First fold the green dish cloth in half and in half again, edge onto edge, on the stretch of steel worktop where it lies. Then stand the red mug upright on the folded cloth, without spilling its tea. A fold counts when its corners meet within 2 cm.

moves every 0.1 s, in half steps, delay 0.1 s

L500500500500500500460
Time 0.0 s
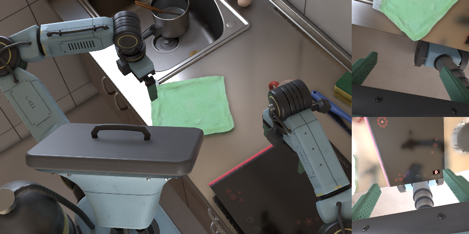C558 R531808412500600500557500418110e550782346 L442819476500600500557500418110e369766461

L508508503500494500460
L521520508500486500460
L542536514500476500460
L557550518500464500460
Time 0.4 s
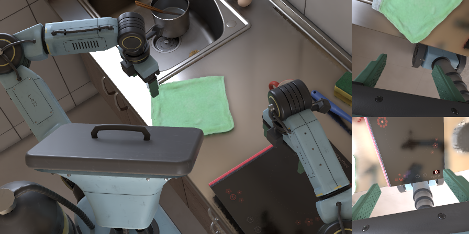C558 R531808412500600500557500418110e550782346 L445822477500600500563500423073e371765462

L567562522500456500464
L573570524500452500500
L577574524499450498500
L578574526499450498500
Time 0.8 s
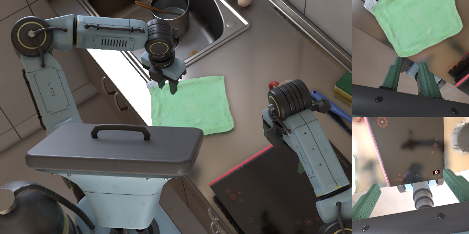C558 R531808412500600500557500418110e550782346 L460836482499600500585501448030e387760469

L575576525501450497500
L573578524501448497500
L570580523499448498500
L567582522500450500500
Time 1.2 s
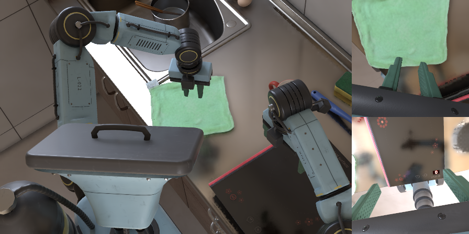C558 R531808412500600500557500418110e550782346 L476853487499600500599501484030e411759474

L559584519502458499500
L549580515501468497500
L534568511501480497500
L519552507
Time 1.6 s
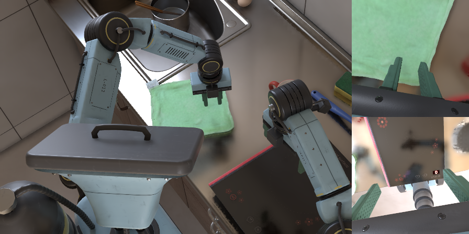C558 R531808412500600500557500418110e550782346 L487871491499600500599501512030e430768476

L508530503
hold
hold
hold
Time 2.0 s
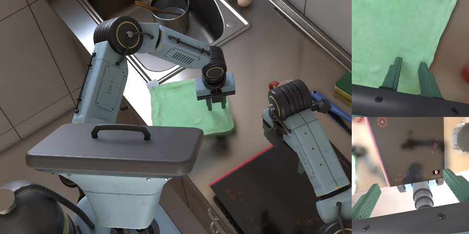C558 R531808412500600500557500418110e550782346 L489876492500600500599500513030e435772477

hold
L500504500
L500508500
L501510502
L501512502
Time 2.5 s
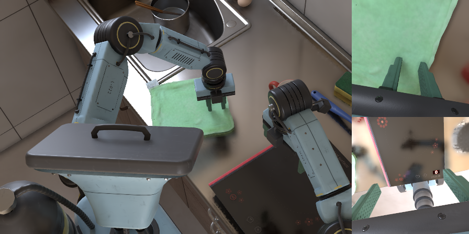C558 R531808412500600500557500418110e550782346 L489877492500600500599500513030e435773477

L500512500
L499512498
L500510500
L500512500
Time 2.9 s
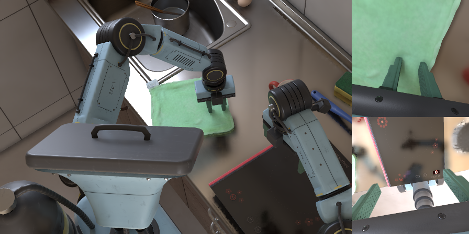C558 R531808412500600500557500418110e550782346 L489879492500600500599500513030e436774477

L500500500
hold
hold
hold
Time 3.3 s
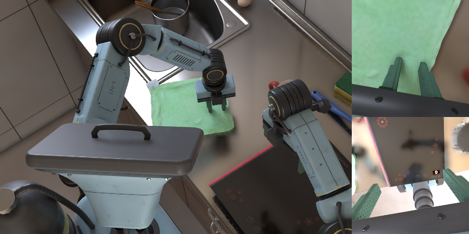C558 R531808412500600500557500418110e550782346 L489879492500600500599500513030e436774477

hold
hold
L504502498
L516502497
L529502496
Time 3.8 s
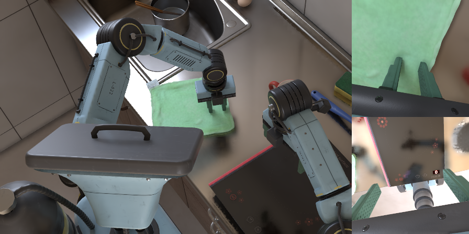C558 R531808412500600500557500418110e550782346 L490879492500600500599500513030e437774477

L534504493
L528504494
L516502497
hold
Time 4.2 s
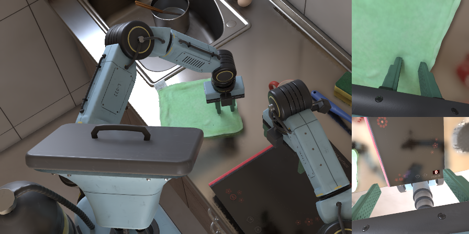C558 R531808412500600500557500418110e550782346 L496879491500600500599500513030e441776476

hold
L501488502e489502505
L502472505e479500507
L507462510
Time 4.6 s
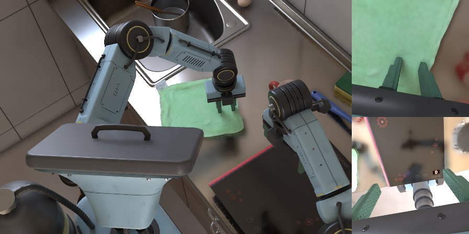C558 R531808412500600500557500418110e550782346 L496877491500600500599500513030e441776476

L509464511
L508478507
L503492503
hold
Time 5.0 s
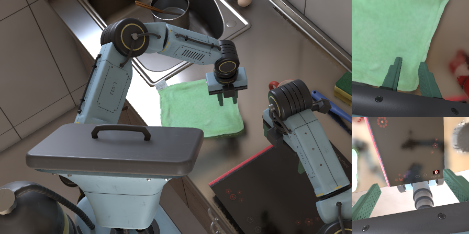C558 R531808412500600500557500418110e550782346 L498872493500600500599500514030e439774476

L500500500
hold
R500502500
R500508500
R500512500e500512500 L500498500e494508501
R500516500e498518501 Le491512500
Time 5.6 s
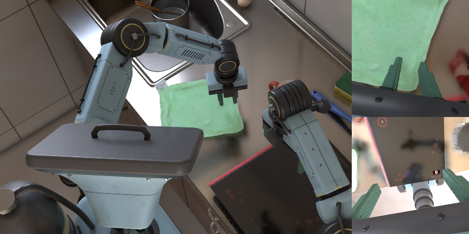C558 R531809412500600500557500418110e550783346 L498871493500600500599500513030e439774476

R500520500e498522501 Le492512497
R500524500e500524500 Le494510496
R500530500e500530500 Le492514497
R500532500e500534500 Le490518498
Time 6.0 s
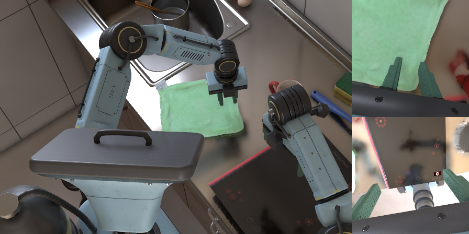C558 R531813412500600500557500418110e550787346 L498871493500600500599500514030e437777476

R500536500e500536500 Le489520496
R500538500e500538500 Le489520496
R500540500e500540500 Le489522496
R500542500e500540500 Le491522495
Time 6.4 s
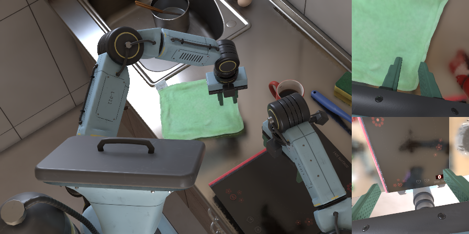C558 R531822412500600500557500418110e550795346 L498871493500600500599500514030e435781475

R500544500e500542500 Le491524495
R500544500e500542500 Le491524495
R500542500e500542500 Le491524495
R500542500e502542499 Le493524494
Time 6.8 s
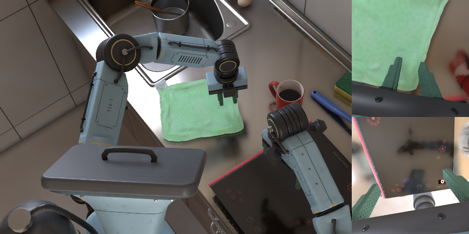C558 R531831412500600500557500418110e550805346 L498871493500600500599500514030e432786474

R500540500e502540499 L501500502e493524494
R500540500e500538500 L501500502500502500500e495524494
R500538500e500538500 Le495526494
R500534500e500538500 Le495526494
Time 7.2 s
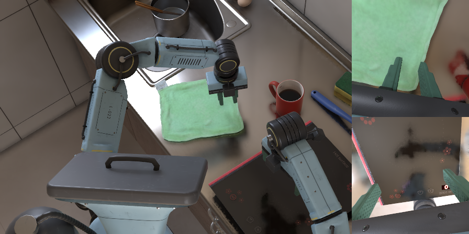C558 R531840412500600500557500418110e551814346 L498871493500600500599500513030e431791473

R500530500e498534501 Le495526494
R500528500e498530501 Le495522494
R500524500e500526500 Le498518495
R500518500e500520500 Le498514496
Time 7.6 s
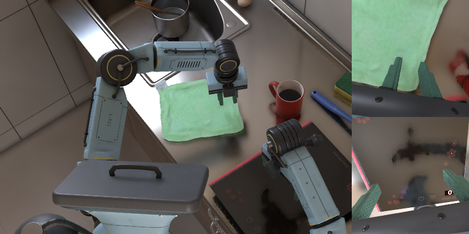C558 R531847412500600500557500418110e550821346 L498871493500600500599500513030e429797471

R500514500 L500502500
R500510500e500508500 Le500506500
hold
R500504500
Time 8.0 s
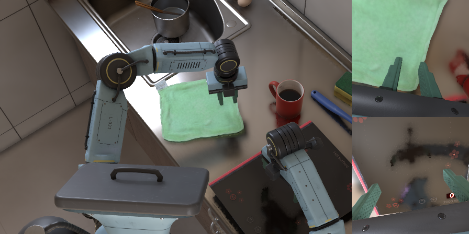C558 R531850412500600500557500418110e550824346 L498871493500600500599500513030e429799471

hold
hold
L508504507500500504500e517514503
L516506517498500510500e534528507
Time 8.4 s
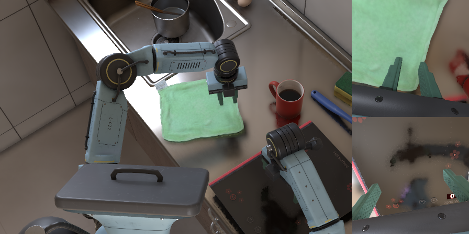C558 R531851412500600500557500418110e550825346 L498871493500600500599500513030e429799471

L525510526497500512500e549536506
L527516530498500514500e558538502
L521522521499500512500e548532500
L511522510501500506500e529520500
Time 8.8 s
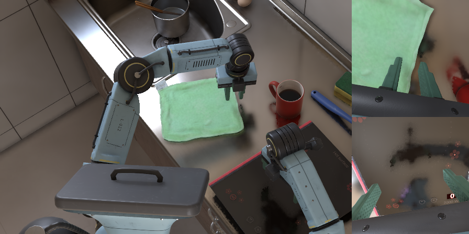C558 R531851412500600500557500418110e550825346 L503874499490599498599510513030e439806472

L503512503
L501504502
L500500500500500500500
hold
L500502500
L497504499
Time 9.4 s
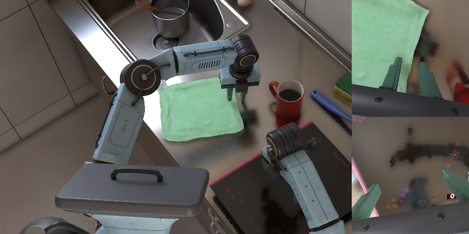C558 R531851412500600500557500418110e550825346 L503876499488599498598512513030e443809472

L495508498
L495510498500502500500
L495510498
L497510499
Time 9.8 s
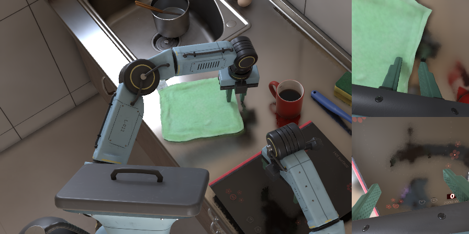C558 R531851412500600500557500418110e550825346 L503878499488599498598512513030e442809472

L498510501
L500512500
L500512500
L500500500
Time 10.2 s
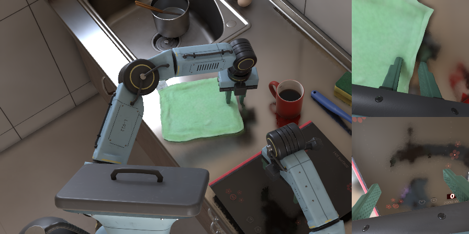C558 R531851412500600500557500418110e550825346 L502879499488599499598512512029e441809473

hold
hold
hold
hold
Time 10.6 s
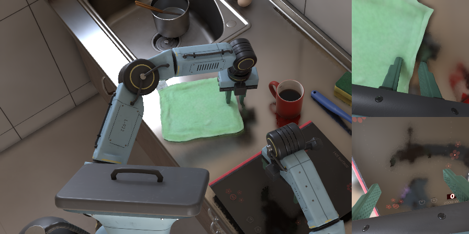C558 R531851412500600500557500418110e550825346 L502879499488599498598512512030e441809473

hold
L498500501500500500492
L496500500
L491500500500500500489
L490500498
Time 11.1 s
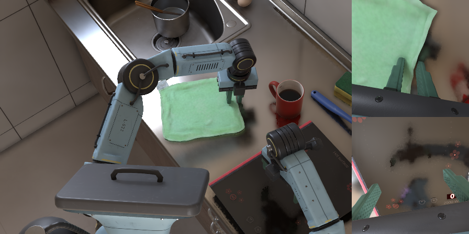C558 R531851412500600500557500418110e550825346 L502879499488599498598512512015e441809473

L490504498500500500493
L490506498500500500493
L491508500
hold
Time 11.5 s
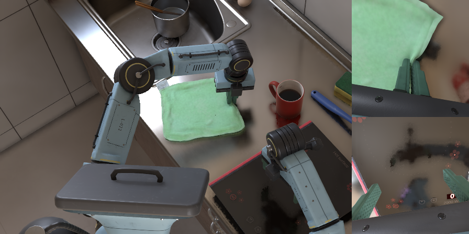C558 R531851412500600500557500418110e550825346 L500880499488599499599512512005e439809473

hold
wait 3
L496500500500500491500
L496492500502500481500
L494482501503500472500
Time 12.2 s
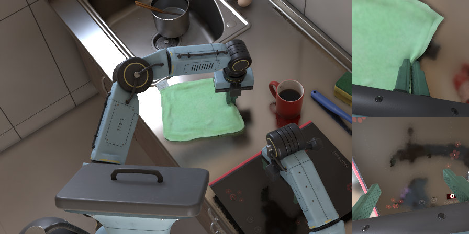C558 R531851412500600500557500418110e550825346 L499879499491600499599509512005e436808474

L491474500504500465500
L488474499505500463500
L487478500504498461500
L482482499504498461500
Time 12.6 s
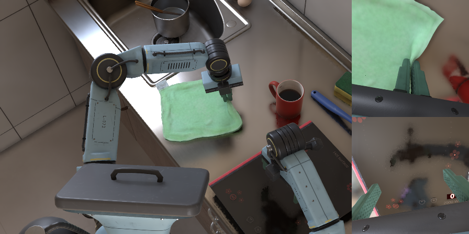C558 R531851412500600500557500418110e550825346 L497875498515599502598485512004e419807476

L475482498503500463500
L456480496502500471500
L438482493502500479500
L423488491502500490500
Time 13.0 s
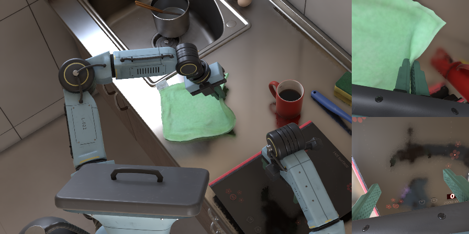C558 R531851412500600500557500418110e550825346 L491871498541591505590459512004e397814477

L417494492
L413498492499500512500
L408502491498500525500
L405506490496500530500
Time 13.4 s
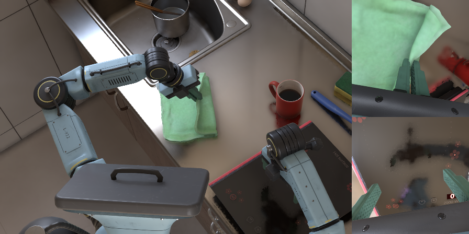C558 R531851412500600500557500418110e550825346 L474869495543590505589457512004e379831475

L410512491495500528500
L427518494498500521500
L450520496500500513500
L473514499
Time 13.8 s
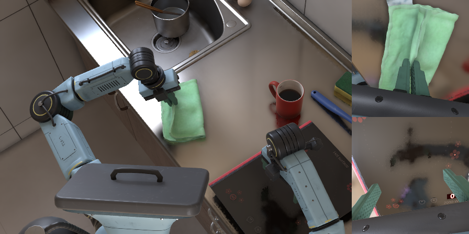C558 R531851412500600500557500418110e550825346 L456872493527596503595473512004e373844472

hold
hold
hold
L498508501
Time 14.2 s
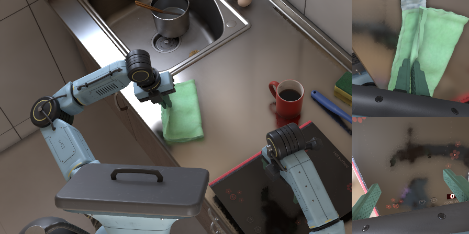C558 R531851412500600500557500418110e550825346 L453873493524597503596476512004e373847472

L498514501500500500510e497502497
hold
L499504498
hold
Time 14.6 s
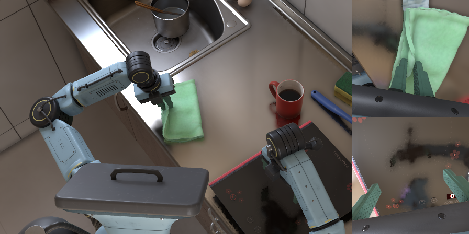C558 R531851412500600500557500418110e550825346 L452875493524597503596476512014e372848471

L498500501500500500507
L494496501
L487492500
L481486498
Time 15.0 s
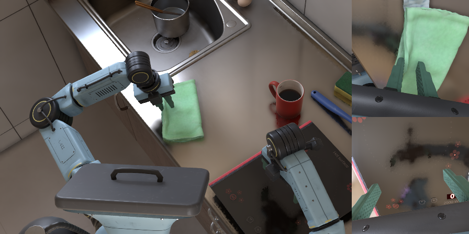C558 R531851412500600500557500418110e550825346 L452875493524597503596476512021e372848471

L481478498500500500504
L483466497
L487456500501504502508
L496460506501516502500
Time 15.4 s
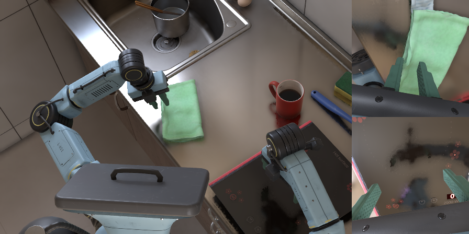C558 R531851412500600500557500418110e550825346 L448870492524597503596475512025e371851470

L507470515501530502500
L513482523501546502500
L516490530501558502500
L517498532501562502500
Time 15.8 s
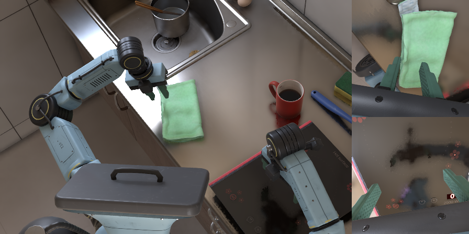C558 R531851412500600500557500418110e550825346 L448863495523597498597477491033e373843472

L518502534503562501500
L516506535503564501500
L515508533503564503500
L517510532503562503500e543458511
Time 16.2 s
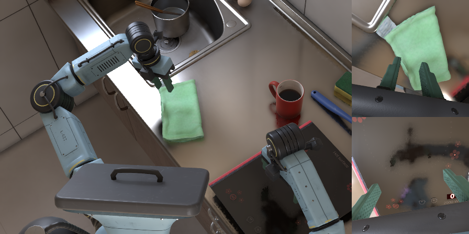C558 R531851412500600500557500418110e550825346 L452863503519598489582478447033e378829474

L517514532503564501500e547464512
L514520531503564501500
L511520530503562501500
L510522526503558501500
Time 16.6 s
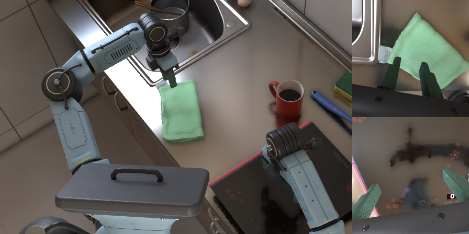C558 R531851412500600500557500418110e550825347 L455866510510598484548481414033e388820477

L509526524503552501500
L507530516503534501500
L505532511500514500500
L503520507
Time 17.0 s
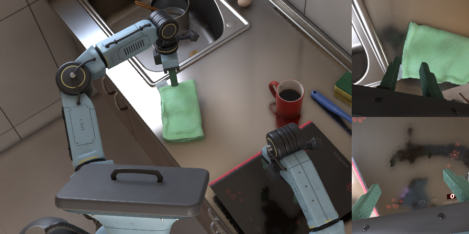C558 R531851412500600500557500418110e550825347 L457872515502598483514482403033e397818478

L502508504
hold
hold
hold
L499504498
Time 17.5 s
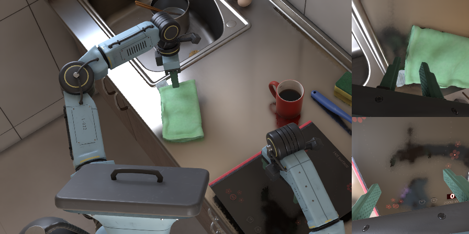C558 R531851412500600500557500418110e550825346 L457875516502598482513482402033e398818479

L499508498
L499512498
L501512497
L502512499
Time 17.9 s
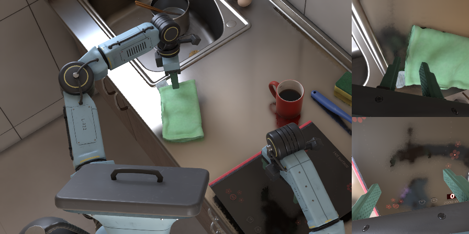C558 R531851412500600500557500418110e550825346 L457876515502598482513482402033e397819479

L500512500
L500510500
L500510500
L500512500
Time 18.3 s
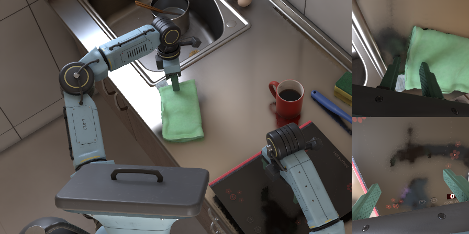C558 R531851412500600500557500418110e550825346 L457879515502598482513482402033e397820479

L500512500
L500500500
hold
hold
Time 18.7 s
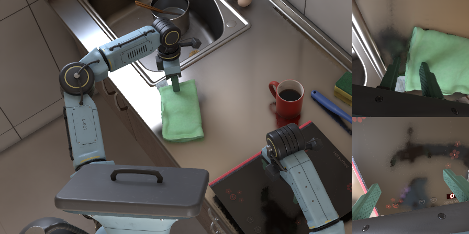C558 R531851412500600500557500418110e550825346 L457880515502598483513482402033e397820479

hold
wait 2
L500500500500500500491
L500500496
L500500491500500500487
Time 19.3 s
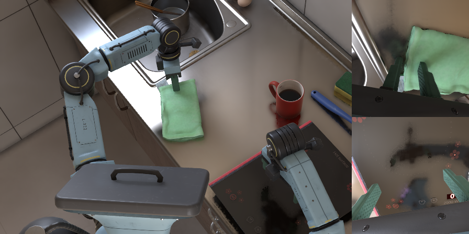C558 R531851412500600500557500418110e550825346 L457880515502598482513482402024e397820479

L501502488
L501504488500500500492
L501506488500500500492
L499508489
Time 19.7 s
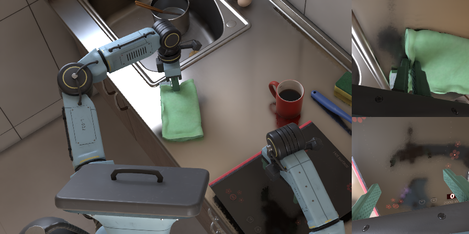C558 R531851412500600500557500418110e550825346 L457880513502598482513482402008e396820479

L499506494
hold
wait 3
L500490496510500502500
L498472492519500502500
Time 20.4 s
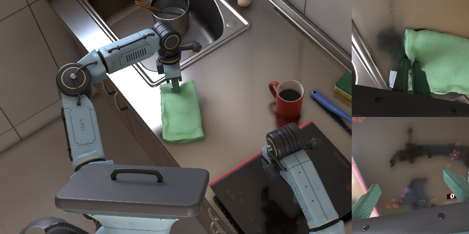C558 R531851412500600500557500418110e550825346 L457880512502598482513482402008e395820479

L499462489528500503500
L502460486535500504500
L502466481537500505500
L502472479536500506500
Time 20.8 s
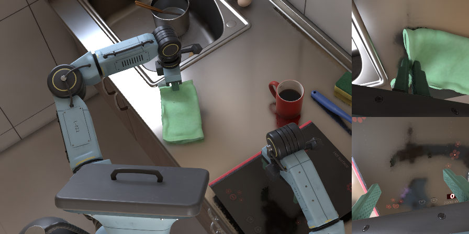C558 R531851412500600500557500418110e550825347 L458873509500600503513502401007e390818477

L500484487521500503500
L500494496
hold
hold
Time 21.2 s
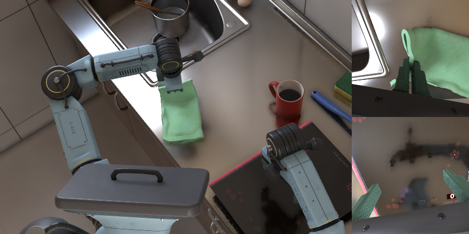C558 R531851412500600500557500418110e550825347 L458869506497598519513519403006e388817476

L504486470505500502500
L505474438510500502500
L506476422510500502500
L509486419507500501500
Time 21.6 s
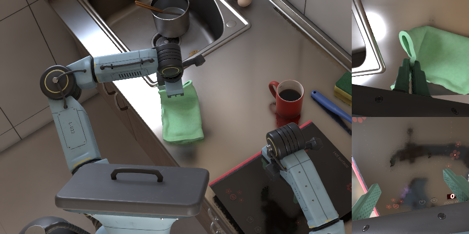C558 R531851412500600500557500418110e550825347 L459866500497597523513523404006e387816475

L509498419e510484498
L508508417503500501500e515486500
L508520422505500502500
L509528428505500502500
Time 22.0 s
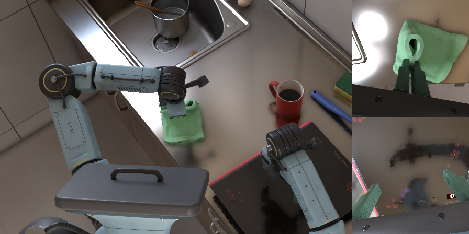C558 R531851412500600500557500418110e550825346 L461865482496596527513528405006e389812474

L506530445504500500500
L503528463504500500500
L501518482
hold
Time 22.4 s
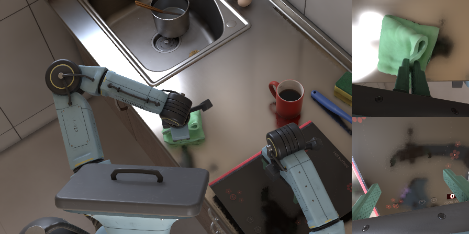C558 R531851412500600500557500418110e550825347 L463871470496595532513532406006e395807474

L500502500
hold
hold
L497508499
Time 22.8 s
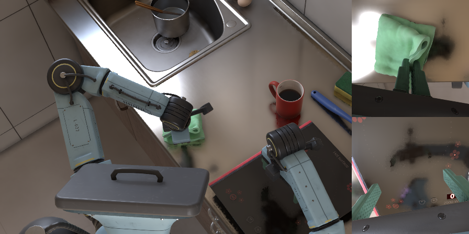C558 R531851412500600500557500418110e550825346 L463872469496595532512532406006e396807474

L496516495500500500509
L497514497
hold
hold
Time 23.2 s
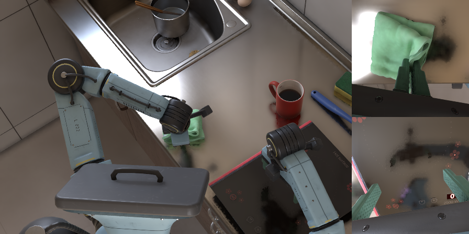C558 R531851412500600500557500418110e550825346 L462874468496595532512532406006e396807474

hold
hold
L501498497500500500507
L501496493
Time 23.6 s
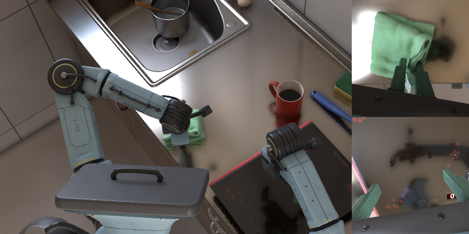C558 R531851412500600500557500418110e550825346 L462874468496595532512532406021e395807474

L500492487
L501486482
L502478481500500500504
L503466483
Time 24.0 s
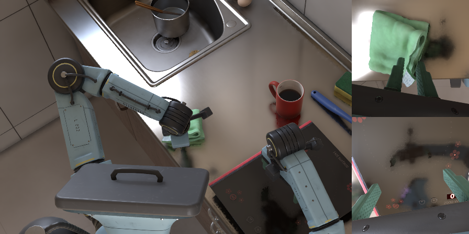C558 R531851412500600500557500418110e550825346 L463871465496595532512532406026e396805473

L501456488498500501540
L498452496487500500540
L495454509474500496530
L486458526465500496500
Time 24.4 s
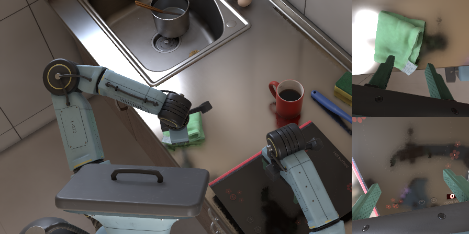C558 R531851412500600500557500418110e550825347 L463862464496597525513526404061e395803471

L480464538463500495500
L481476540472500495500
L483486534484500499500
L491494519492500502500
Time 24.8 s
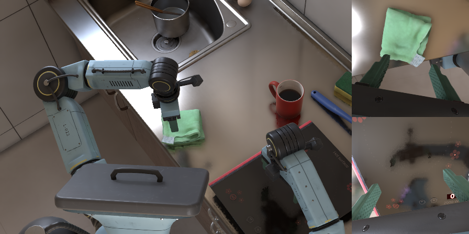C558 R531851412500600500557500418110e550825346 L458855471500600502513502401070e386812473

L498498505
L500500500
hold
L503498501501500497535
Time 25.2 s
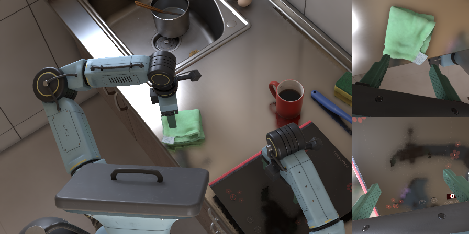C558 R531851412500600500557500418110e550825346 L458855473499600500513500401070e385814473

L518488505500502496500e510496502
L539480513498506492500
L572480522497512479500
L597484528496518467500
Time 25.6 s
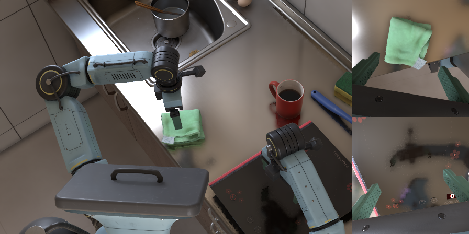C558 R531851412500600500557500418110e550825347 L464852475505600499510499400105e387812473

L612490533494522459500
L621494535495522456500
L624496536494524454500
L623498534494524454500
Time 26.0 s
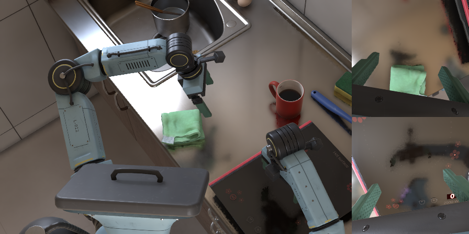C558 R531851412500600500557500418110e550825347 L488850482533594493492495400105e396809475

L623500534494522454500
L622500532494522454500
L616504528497520460500
L608510525498516466500
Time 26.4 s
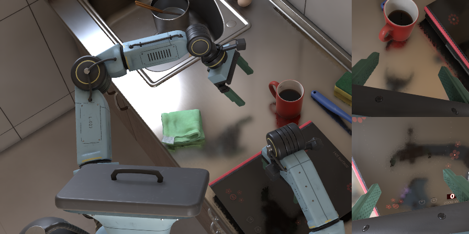C558 R531851412500600500557500418110e550825346 L515850490559579481473497404105e409811478

L587514517497510479500
L560516510
L530510504
hold
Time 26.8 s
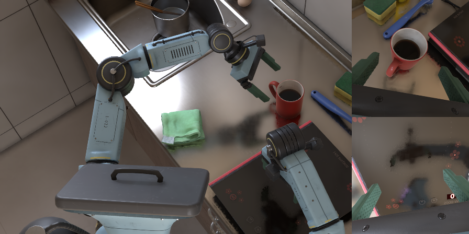C558 R531851412500600500557500418110e550825347 L531853493566571476466499406105e425816479

hold
hold
L513512499
L525524497
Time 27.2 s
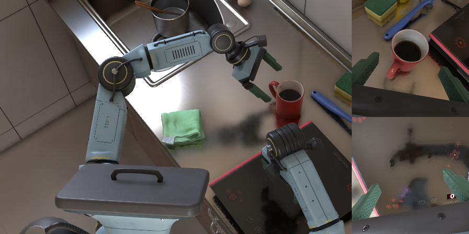C558 R531851412500600500557500418110e550825346 L532853493566571476467500406105e426816479

L535536495
L542542492
L543546489e541510492
L543544487e541500488
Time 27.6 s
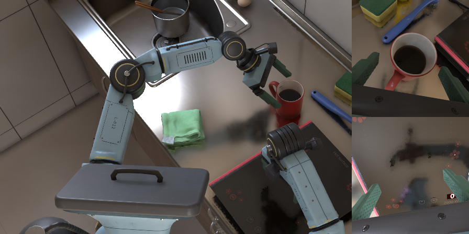C558 R531851412500600500557500418110e550825347 L540861492566571476467499406105e433819479

L533536490e536496488
L525526493500498500500e525496488
L514514496e512496492
Le503496497
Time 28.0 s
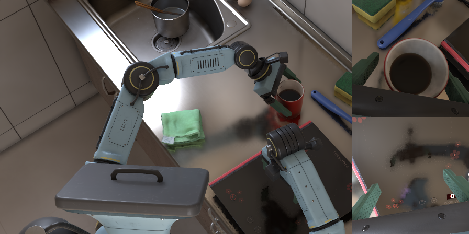C558 R531851412500600500557500418110e550825346 L546869490566571477467499406105e441819476

hold
L500500500500500500460
L500500500500500500460
L500500500500500500460
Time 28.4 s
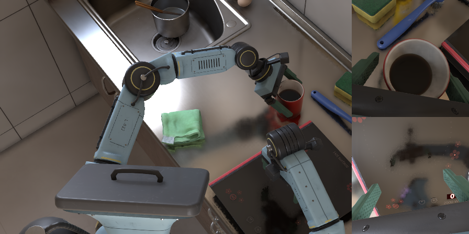C558 R531851412500600500557500418110e550825346 L547869490566571477467500406098e441818476

L500500500500500500460
L500500500500500500460
L500500500500500500490
L500500500500500500490
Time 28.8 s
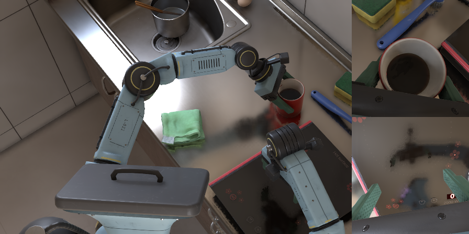C558 R531851412500600500557500418110e550825347 L547868490566571477467500406077e441818476

L500500500500500500490
hold
hold
hold
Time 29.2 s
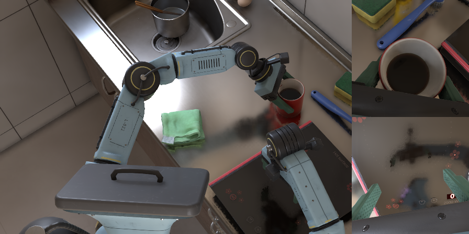C558 R531851412500600500557500418110e550825347 L547868490566571477467500406077e441818476

hold
L496488500
L488476499
L476460496
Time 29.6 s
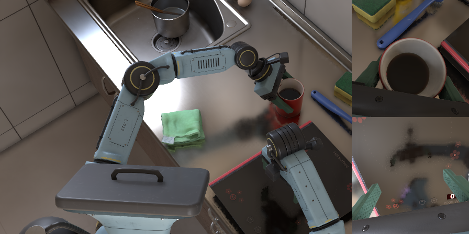C558 R531851412500600500557500418110e550825347 L546867490566571477467499405077e441818476

L462452493
L444450493
L427454489
L415460488
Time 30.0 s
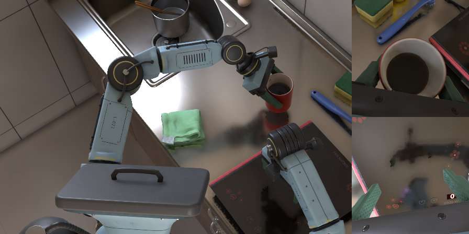C558 R531851412500600500557500418110e550825347 L536858488566571477468500405077e432813477

L410466486
L410474486
L410478486
L407484485
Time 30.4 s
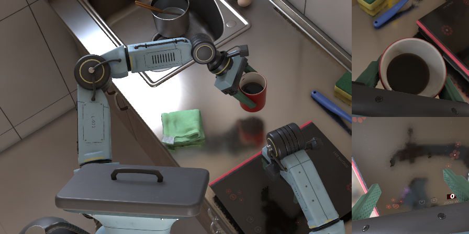C558 R531851412500600500557500418110e550825346 L517852485567571477468499405077e411810478

L406488486502502499500
L406492486
L406494486
L406498486
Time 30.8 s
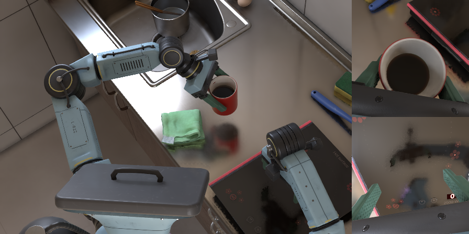C558 R531851412500600500557500418110e550825346 L496850481567571477467500406077e390817476

L406504486501500502500
L408512487
L415518488
L428524491
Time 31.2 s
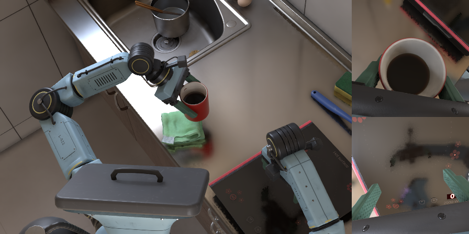C558 R531851412500600500557500418110e550825346 L476852478567571477467500406077e375838473

L444528493500500500500
L464528494
L481524498
L493514499
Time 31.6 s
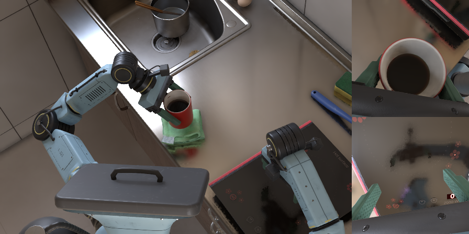C558 R531851412500600500557500418110e550825346 L466858476567570477467500406077e371859468

hold
hold
hold
L501500502
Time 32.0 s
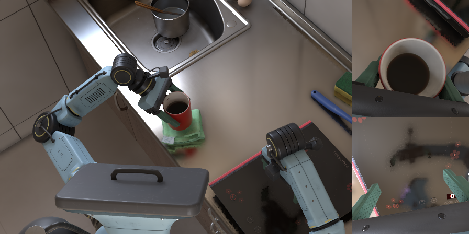C558 R531851412500600500557500418110e550825346 L466859476567571477467500406077e370861467

L502504504
L502508504
L502508504
L501508502
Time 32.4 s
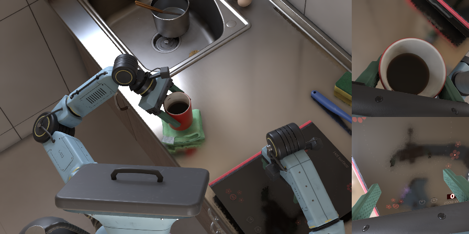C558 R531851412500600500557500418110e550825346 L466861477567571477467500406077e370861467

L501508502
L500508500
L500508500
L500508500
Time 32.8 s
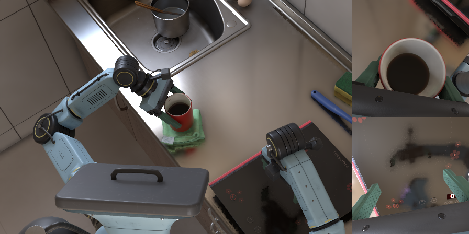C558 R531851412500600500557500418110e550825347 L466863477567571477467500406077e370862467

L500510500
L497510499
L497510499
L500512500
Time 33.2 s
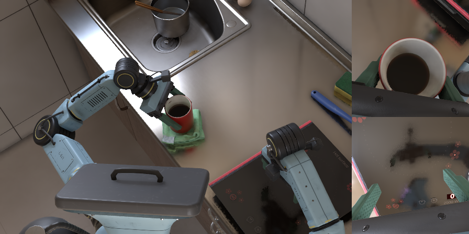C558 R531851412500600500557500418110e550825347 L466865477567571477467500406077e370864466

L500496500
hold
hold
hold
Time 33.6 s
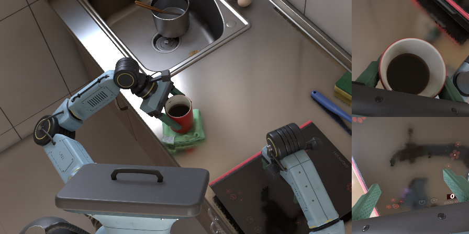C558 R531851412500600500557500418110e550825346 L466865477567571477467500406077e370864466

hold
hold
L500502500500500500528
hold
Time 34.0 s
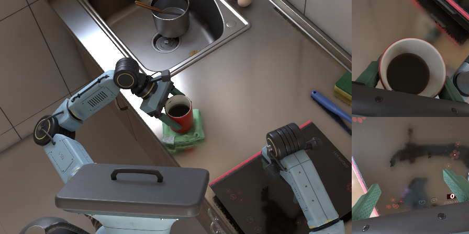C558 R531851412500600500557500418110e550825346 L466865477567571477467500406077e370864466

hold
hold
hold
hold
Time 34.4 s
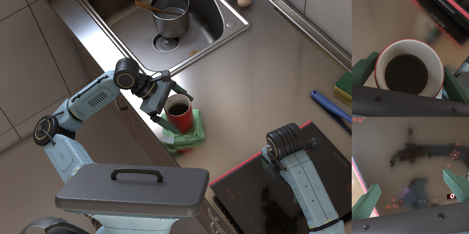C558 R531851412500600500557500418110e550825346 L466865477567571477467500406105e370864466

L495492502
L483480506
L469464510
L460448514
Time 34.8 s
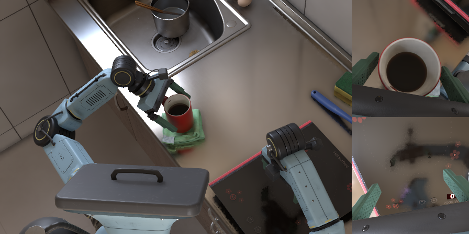C558 R531851412500600500557500418110e550825347 L464862478567571477467500406105e370864466

L458436515
L462432513
L468434512
L476444509
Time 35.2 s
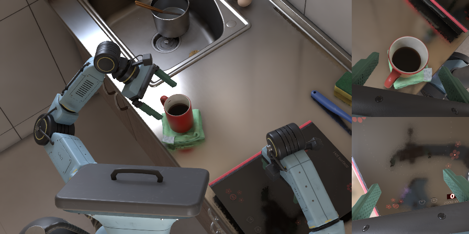C558 R531851412500600500557500418110e550825346 L455848481567570477467500406105e370861467

L485462505
L495482502
hold
hold
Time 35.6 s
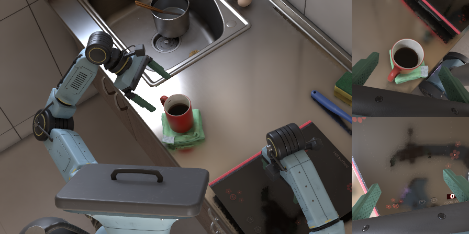C558 R531851412500600500557500418110e550825346 L452841482567571476467500406105e371857469

hold
hold
hold
hold
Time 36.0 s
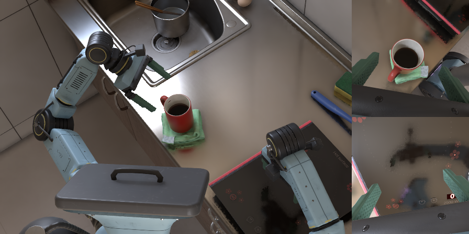C558 R531851412500600500557500418110e550825347 L452842482567571476467500406105e371857469

hold
hold
hold
hold
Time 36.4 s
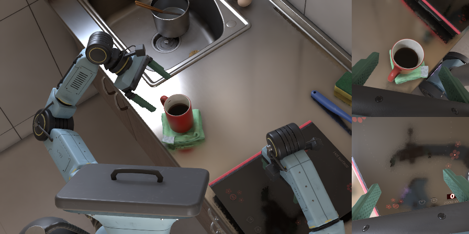C558 R531851412500600500557500418110e550825347 L452842482567571476467500406105e371857469

hold
hold
hold
hold
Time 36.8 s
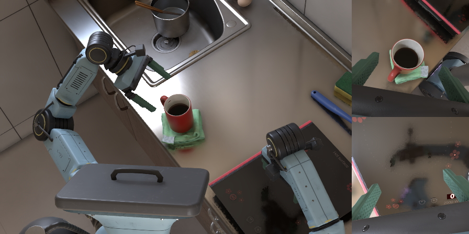C558 R531851412500600500557500418110e550825347 L452842482567571476467500406105e371857469

done
